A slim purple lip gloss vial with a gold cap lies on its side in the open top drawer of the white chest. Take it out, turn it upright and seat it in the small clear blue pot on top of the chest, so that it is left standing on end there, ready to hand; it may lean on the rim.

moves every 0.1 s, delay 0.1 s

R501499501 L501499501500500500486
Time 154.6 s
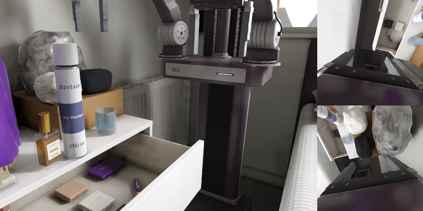C517 R446501464501600501416500554110e492439507 L538515402500600500416500555110e576439452

L496507499500498501500
L488519497501495501472
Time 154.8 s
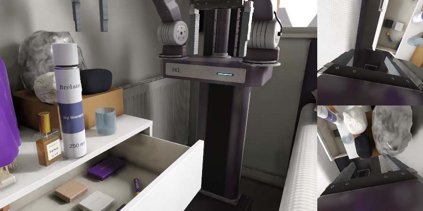C517 R446500464501600501416500554110e492439507 L537516402500600500416500554110e576440452

L480530496502492501500
L475538495501491502460
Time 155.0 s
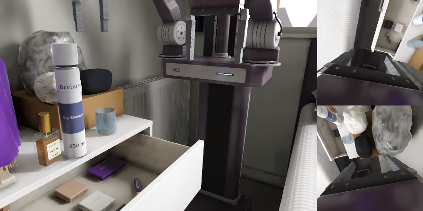C517 R446501464501600501416500554110e492439507 L533522401499600502413499549110e572443448

L474542496501489503460
L475542498501489504470
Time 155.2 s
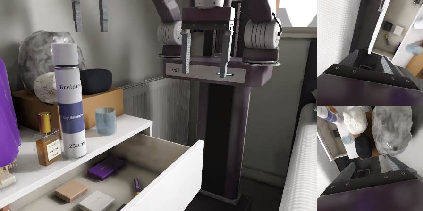C517 R445501464501600501416500554110e492439507 L527531399498600502409497542070e568447445

L475542498501488504500
L476543498500488504486
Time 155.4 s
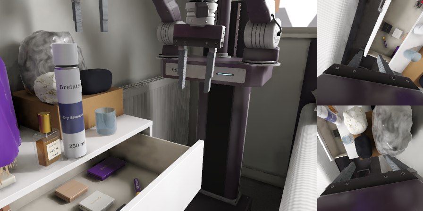C517 R446501464501600501416500554110e493439507 L522540399495600503406494534053e564451442

L475545498500488504500
L475547500500488504493
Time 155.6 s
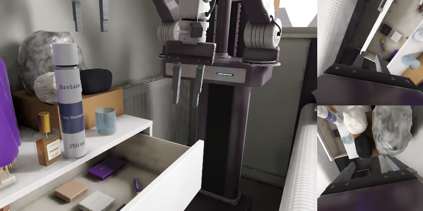C517 R446501464501600501416500554110e493439507 L516550399493600503404492526039e560456439

L476547500500488504500
L476545499499488505500
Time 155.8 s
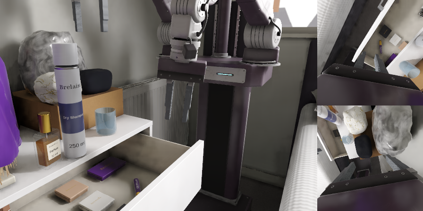C517 R446501464501600501416500554110e493439507 L511561398491600503402490517032e556462437

L477546499499488505500
L476548500499488505500
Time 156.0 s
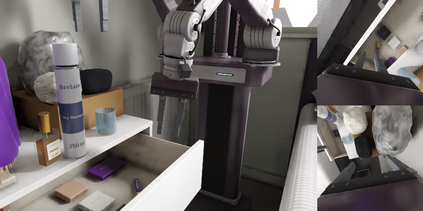C517 R446501464501600501416500554110e493439507 L506571398487599502401487508032e553469435

L476549501499488505500
L477548502499487505500
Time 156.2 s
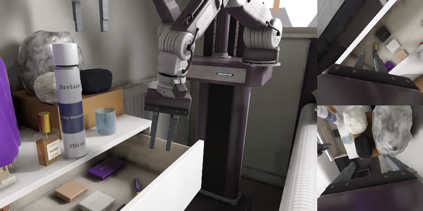C517 R446501464501600501416500554110e493439507 L501581398485599500401485500032e549477434

L480546502499488505500
L482543502498490505500
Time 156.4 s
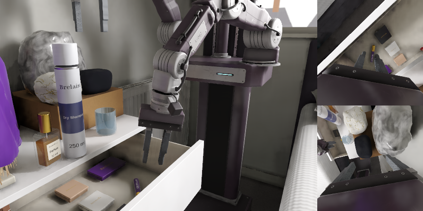C517 R445501464501600501416500554110e493439507 L496592399482598499402482491032e546485433

L485537501498492505500
L489529500499495504500
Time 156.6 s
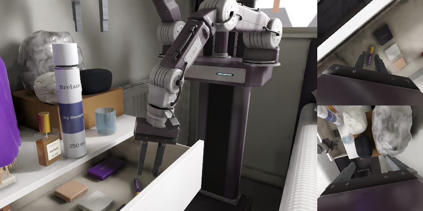C517 R446501464501600501416500554110e493439507 L493600399480598497403479485032e544492434

L494518499
L498507499
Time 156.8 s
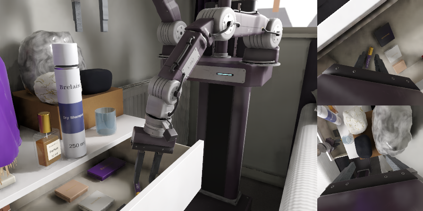C517 R446501464501600501416500554110e493439507 L491605399478598496404478483032e543497434

L500501500
hold
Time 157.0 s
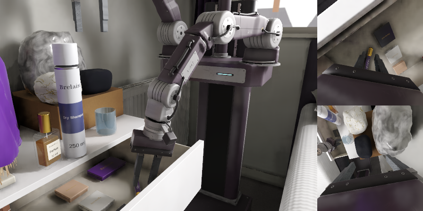C517 R446501464501600501416500554110e493439507 L491605399478597496404478483032e543498434

hold
hold
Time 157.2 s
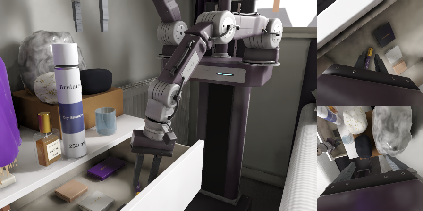C517 R446501464501600501416500554110e493439507 L491605399478597496404477483032e543498434

hold
L502498500
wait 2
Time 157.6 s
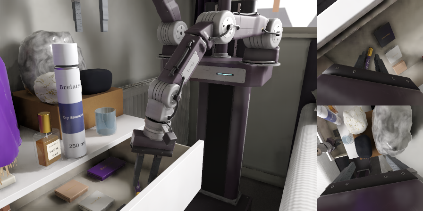C517 R446501464501600501416500554110e493439507 L491605399478597496404477483032e543497433

L500500500
L498507500
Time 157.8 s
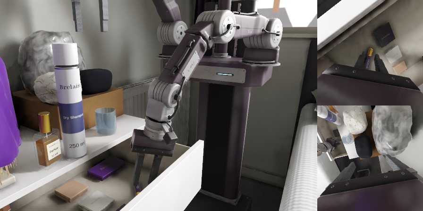C517 R446501464501600501416500554110e493439507 L491605399478597496404477483032e543498433

L496514500
L495518500
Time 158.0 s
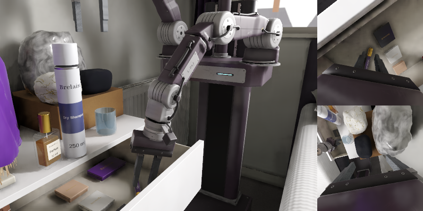C517 R446501464501600501416500554110e493439507 L490607399478597496404478483032e543502434

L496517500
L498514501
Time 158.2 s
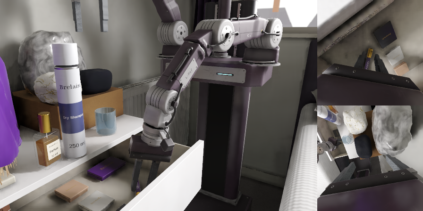C517 R446501464501600501416500554110e493439507 L489611399478598496404478483032e543507434

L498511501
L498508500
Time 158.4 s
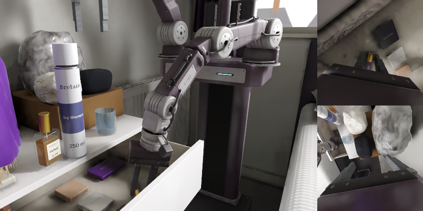C517 R446501464501600501416500554110e493439507 L489614399478597496404478483032e543511434

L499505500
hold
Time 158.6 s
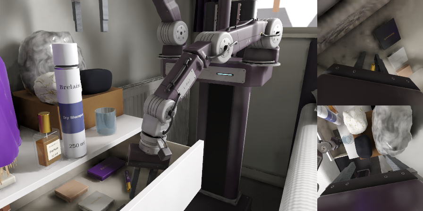C517 R446501464501600501416500554110e493439507 L488616399478597496404478483032e543513435

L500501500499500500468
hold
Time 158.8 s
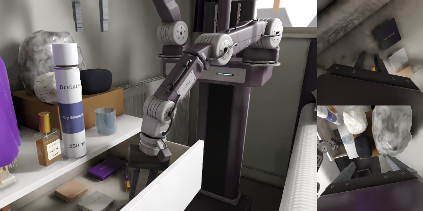C517 R446501464501600501416500554110e493439507 L488616399478597496404478483032e543513435

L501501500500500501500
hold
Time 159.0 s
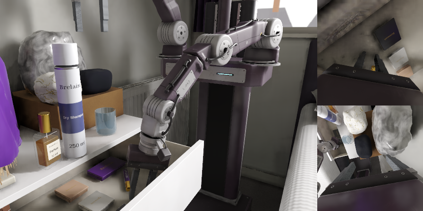C517 R446501464501600501416500554110e492439507 L488616399478597495404478483018e543513435

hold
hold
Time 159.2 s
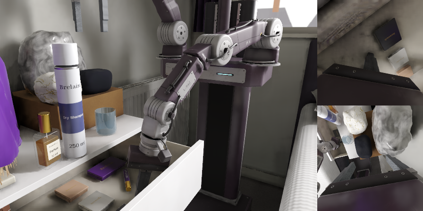C517 R445501464501600501416500554110e492439507 L488617398478597496404477483000e543513435

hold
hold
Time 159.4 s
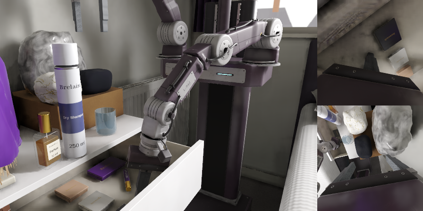C517 R446501464501600501416500554110e493439507 L488617399478597496404477483000e543513435

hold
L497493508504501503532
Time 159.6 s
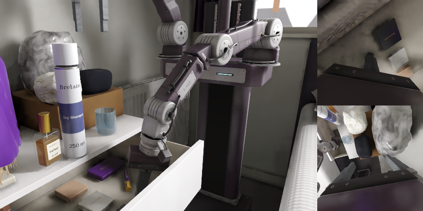C517 R446501464501600501416500554110e493439507 L488616399478597496404477483000e543513435

L494486516508501506500
L494481520510501508500
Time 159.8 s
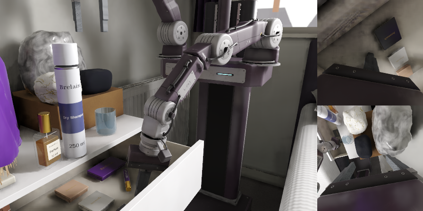C517 R445501464501600501416500554110e493439507 L487615401475597499405475483000e543510434

L493480520510502508500
L493481519509502508500
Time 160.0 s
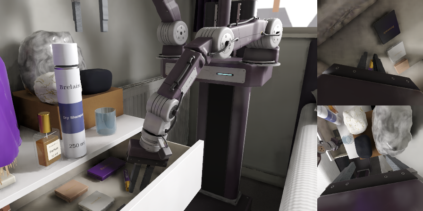C517 R446501464501600501416500554110e493439507 L485611405469595506406471482032e544505433

L494483517508502507500
L497489510506501504500
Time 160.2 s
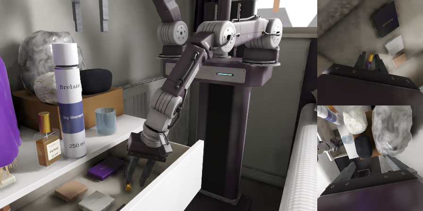C517 R446501464501600501416500554110e493439507 L484607409464593512407467481032e544502432

hold
hold
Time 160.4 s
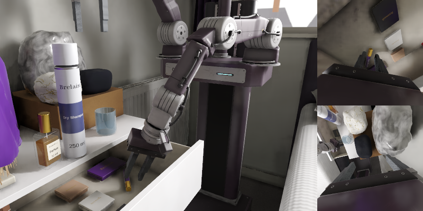C517 R446501464501600501416500554110e493439507 L483605410463591516408466481032e544502432

hold
hold
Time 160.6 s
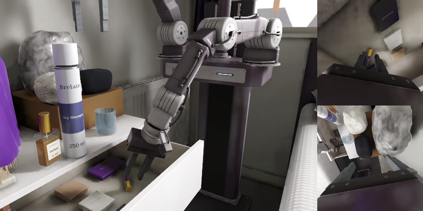C517 R446501464501600501416500554110e493439507 L483605410463591516408466481032e545502432

hold
L502500502
hold
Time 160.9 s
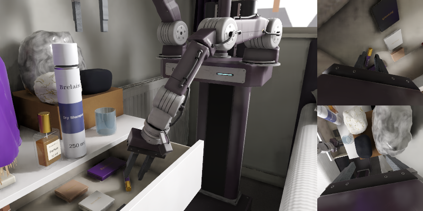C517 R446501464501600501416500554110e493439507 L483606410463591516408466481032e545502432

hold
hold
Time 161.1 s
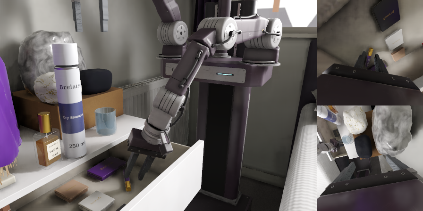C517 R446501464501600501416500554110e493439507 L483606411463591516408466481032e545502432

L497507501
L494515502
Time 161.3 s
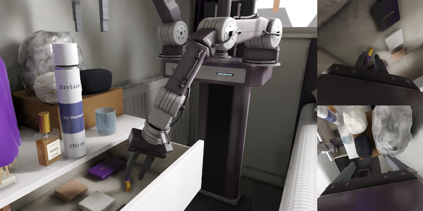C517 R446501464501600501416500554110e493439507 L483607411463591516408466481032e544504432

L493518503
L494514503
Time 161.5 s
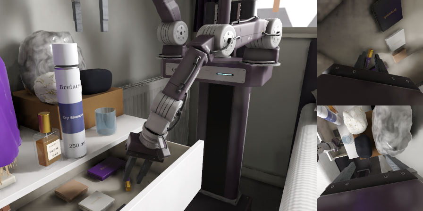C517 R446501464501600501416500554110e493439507 L481611411463591517408466480032e544509433

L495511503
L497507502
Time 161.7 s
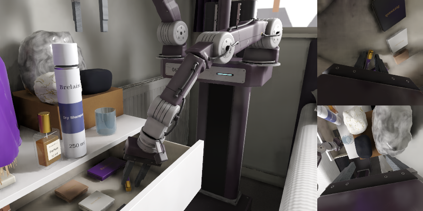C517 R446501464501600501416500554110e493439507 L480614412463591517408466481032e544513434

L503504502500500498500
L509502503501500496500
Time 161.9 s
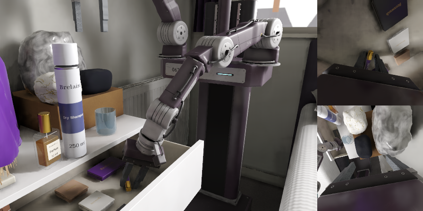C517 R446501464501600501416500554110e493439507 L480615412464592517408467481032e544515434

L513502504502500494500
L515501504502500492500
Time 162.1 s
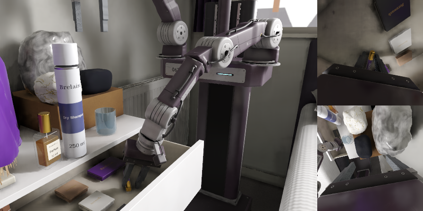C517 R445501464501600501416500554110e493439507 L482615413468593518406471480032e544515435

L515501504501500492500
L512500503501500494500
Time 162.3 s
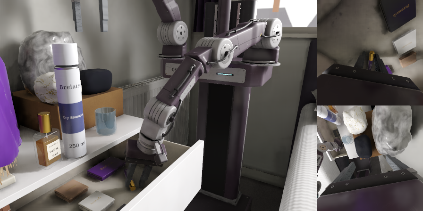C517 R446501464501600501416500554110e493439507 L485615413473595519405477480032e544516435

L508499503501500496500
hold
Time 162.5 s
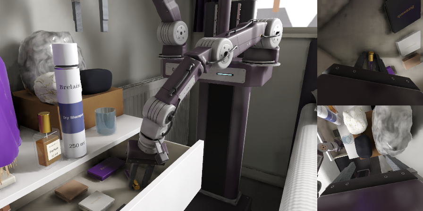C517 R446501464501600501416500554110e493439507 L486615414476595519404480480032e544516435

hold
L500499500500500500468
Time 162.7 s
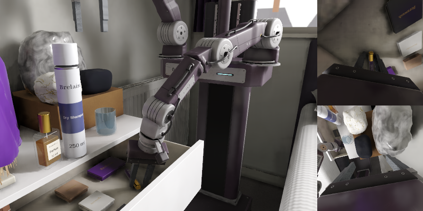C517 R446501464501600501416500554110e493439507 L486615414477595519404481480032e544516435

hold
hold
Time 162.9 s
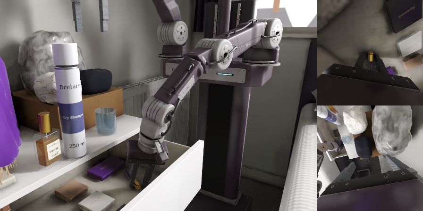C517 R446501464501600501416500554110e493439507 L486615414477595520404481480032e544517435

hold
hold
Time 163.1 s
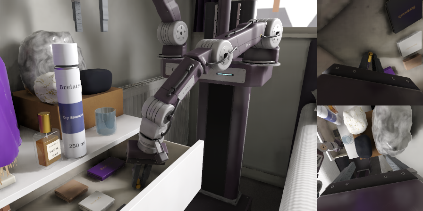C517 R446501464501600501416500554110e493439507 L486615414477595520404481480015e544517435

hold
hold
hold
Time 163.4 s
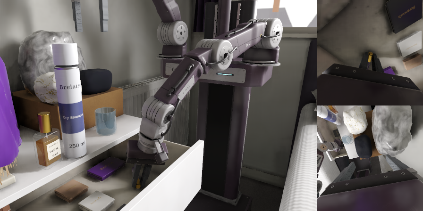C517 R446501464501600501416500554110e493439507 L486615414477595519404481480015e544517435

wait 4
L505487497
L508473494499501500500
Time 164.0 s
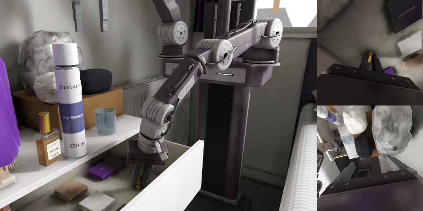C517 R445501464501600501416500554110e493439507 L487614413477595519404481480015e544514435

L510461491496503498500
L511454489494505496500
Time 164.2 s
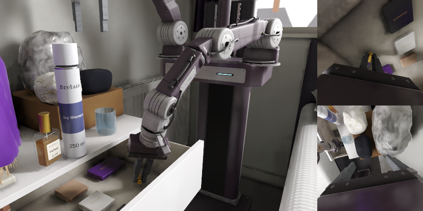C517 R446501464501600501416500554110e493439507 L488606411478596517404481482015e543503433

L511453489492506496500
L510458490492506496500
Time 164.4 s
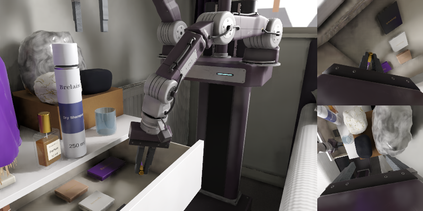C517 R446501464501600501416500554110e493439507 L490596408480597512403482487015e543493434

L507474494
L504490497498501498500
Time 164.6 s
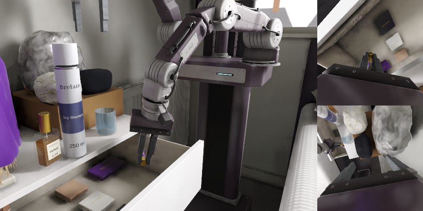C517 R446501464501600501416500554110e493439507 L492590407483598509402484491015e544487435

hold
hold
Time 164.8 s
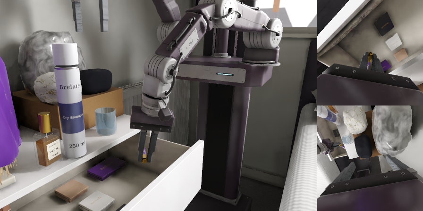C517 R446501464501600501416500554110e492439507 L492589406484598508402484491015e544487435

hold
hold
L502483497496502499500
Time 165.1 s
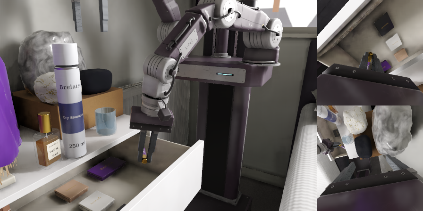C517 R446501464501600501416500554110e493439507 L492590407484598508402485491015e544487435

L503466492491504497500
L501456491487505495500
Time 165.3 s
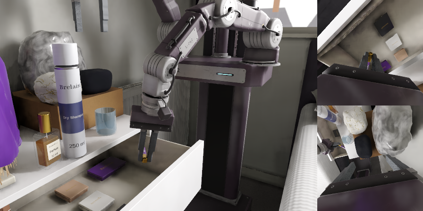C517 R446501464501600501416500554110e493439507 L492585405485599505401485493015e544481437

L500456492484505495500
L498459495483505495500
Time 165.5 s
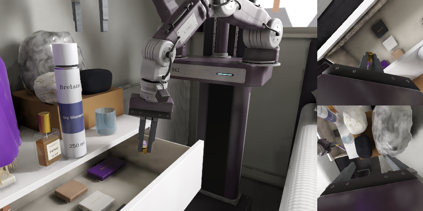C517 R446501464501600501416500554110e493439507 L492576403488599495401488498015e544474441

L495462497483504496500
L492466498482504497500
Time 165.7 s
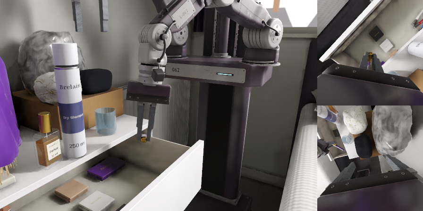C517 R446501464501600501416500554110e492439507 L492568402491598483400491503015e544468446

L490470499482505498500
L489473499482506499500
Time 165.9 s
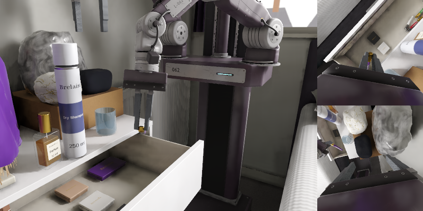C517 R446501464501600501416500554110e492439507 L490561402492595471400494507015e544464451

L488474499482506500500
L486475501483507501500
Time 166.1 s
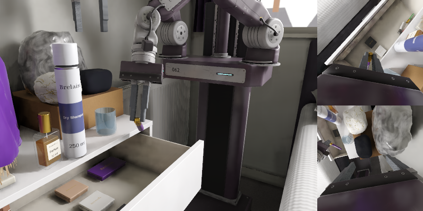C517 R445501464501600501416500554110e492439507 L487556402491591459401496513015e543462455

L484475503483508502500
L484474504484508503500
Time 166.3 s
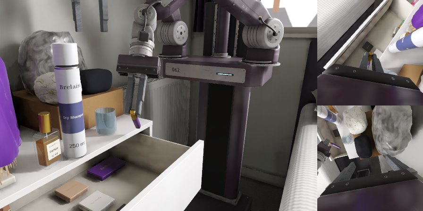C517 R445501464501600501416500554110e492439507 L483551402487585449402497519015e543460459

L485473504485509503500
L484472505485510504500
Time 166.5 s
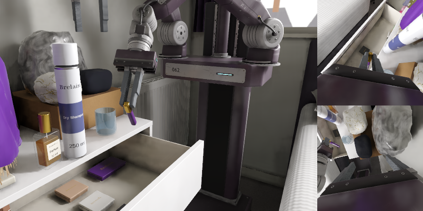C517 R445501464501600501416500554110e492439507 L480545403482578440403497525015e544458462

L483473506485511504500
L482473508486512504500
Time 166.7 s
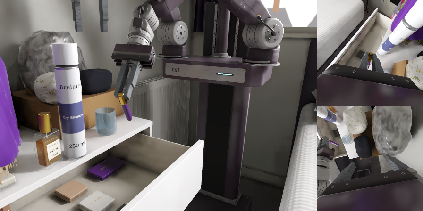C517 R446501464501600501416500554110e492439507 L476539404475571434406497533015e545456465

L482474510487513505500
L482479513489514505500
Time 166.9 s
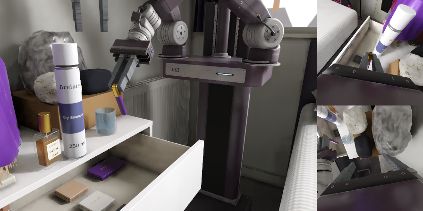C517 R445501464501600501416500554110e492439507 L472534406467563430409499541015e546454467

L481483517490514504500
L480489520491514504500
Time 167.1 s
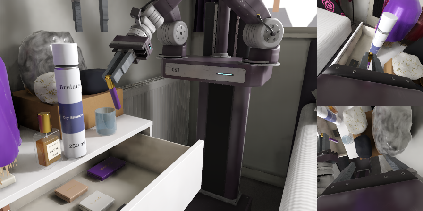C517 R446501464501600501416500554110e492439507 L468530409458556429414499551015e546453469

L479494521493514504500
L482497519495512504500
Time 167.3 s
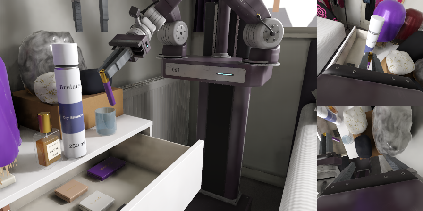C517 R446501464501600501416500554110e492439507 L463528413449550430419500559015e546453470

L487498516496510503500
L493498509497506502500
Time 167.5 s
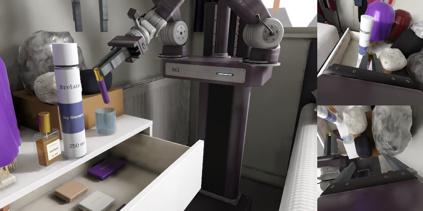C517 R445501464501600501416500554110e492439507 L459528417442547433424501565015e545453471

L499499503
hold
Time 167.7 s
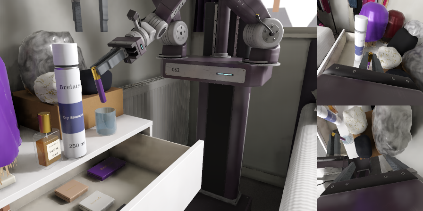C517 R445501464501600501416500554110e492439507 L458528419440545434427501568015e545453471

hold
hold
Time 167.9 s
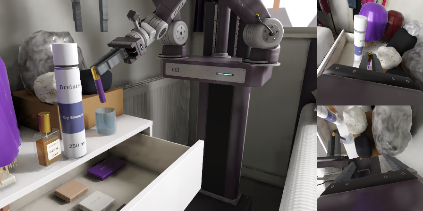C517 R445501464501600501416500554110e492439507 L458528418440545434427501568015e545453471

hold
hold
L502499499
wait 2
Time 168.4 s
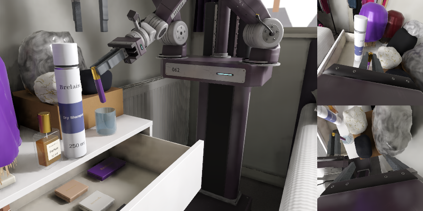C517 R445501464501600501416500554110e492439507 L458528418440545434427501568015e545453471

hold
L502511500
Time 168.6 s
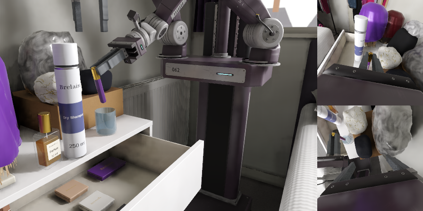C517 R445501464501600501416500554110e492439507 L458528418440545434427501568015e545453471

L502524499
L501532498
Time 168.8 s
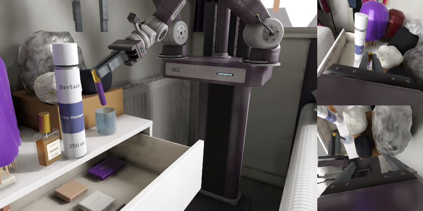C517 R446501464501600501416500554110e492439507 L458533418440545434427501568015e543456471

L501534499
L502531500
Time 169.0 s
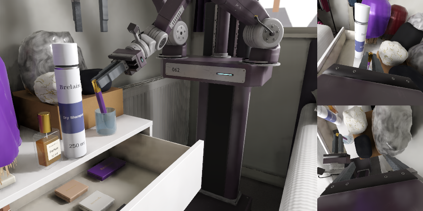C517 R445501464501600501416500554110e492439507 L458540417440545434427501568015e540461470

L503525501
L503518501
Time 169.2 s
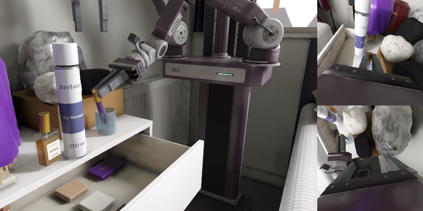C517 R445501464501600501416500554110e492439507 L458546417440545434427501568015e537464469

L503512501
L502506500
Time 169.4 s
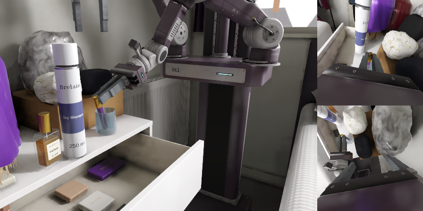C517 R446501464501600501416500554110e493439507 L459549418440545434427501568015e536466469

hold
hold
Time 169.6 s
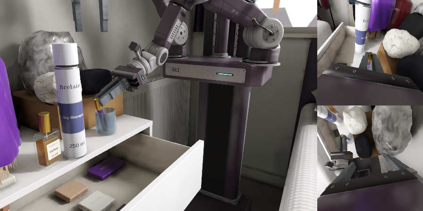C517 R446501464501600501416500554110e492439507 L459550417439545434427501568015e536467469

hold
L501499500500500500527
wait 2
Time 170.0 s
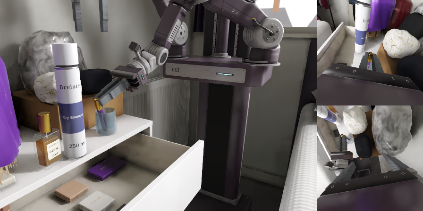C517 R446501464501600501416500554110e492439507 L459550417439545434427501568026e536467469

hold
L505497505500500500504
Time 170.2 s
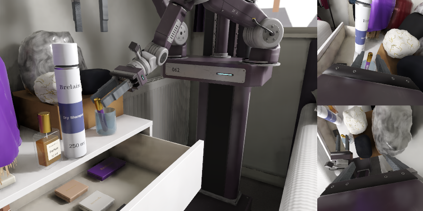C517 R445501464501600501416500554110e492439507 L459550417440545434427501568042e536467469

L510495512
L517490519500500500518
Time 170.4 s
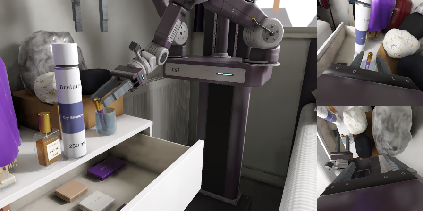C517 R445501464501600501416500554110e492439507 L460549419439545434427501568046e537465470

L523481525
L525475527500500500516
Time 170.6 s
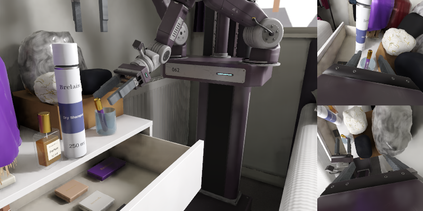C517 R445501464501600501416500554110e492439507 L464547423439545434427501568064e539460473

L523474524
L518478518
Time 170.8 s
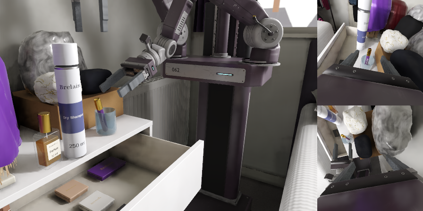C517 R446501464501600501416501554110e492439507 L469541429439545435427501569080e544454477

L512484511
L508490506
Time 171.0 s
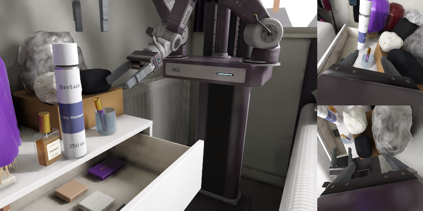C517 R446501464501600501416500554110e492439507 L472537433439545435427501569080e547451479

L504495503
hold
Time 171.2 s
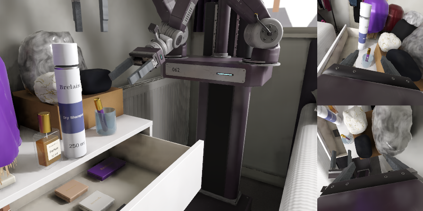C517 R445501464501600501416500554110e492439507 L473536434439545435427501568080e548450479

hold
hold
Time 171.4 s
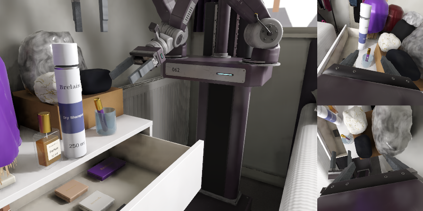C517 R445501464501600501416500554110e492439507 L473536434439545434427501568080e548450479

hold
hold
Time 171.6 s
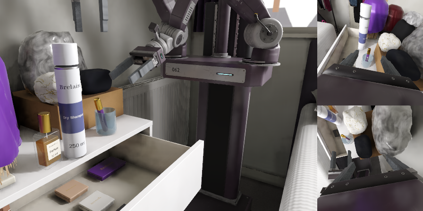C517 R445501464501600501416500554110e492439507 L473536434439545434427501568080e548450479

hold
hold
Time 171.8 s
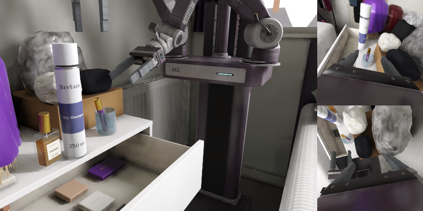C517 R445501464501600501416500554110e492439507 L473536434439545434427501568080e547450479

hold
hold
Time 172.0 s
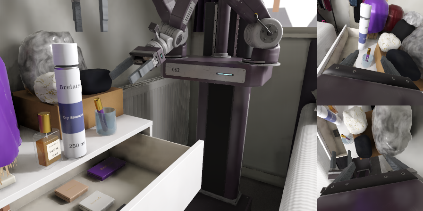C517 R445501464501600501416500554110e492439507 L473536434439545434427501568080e547450479

done
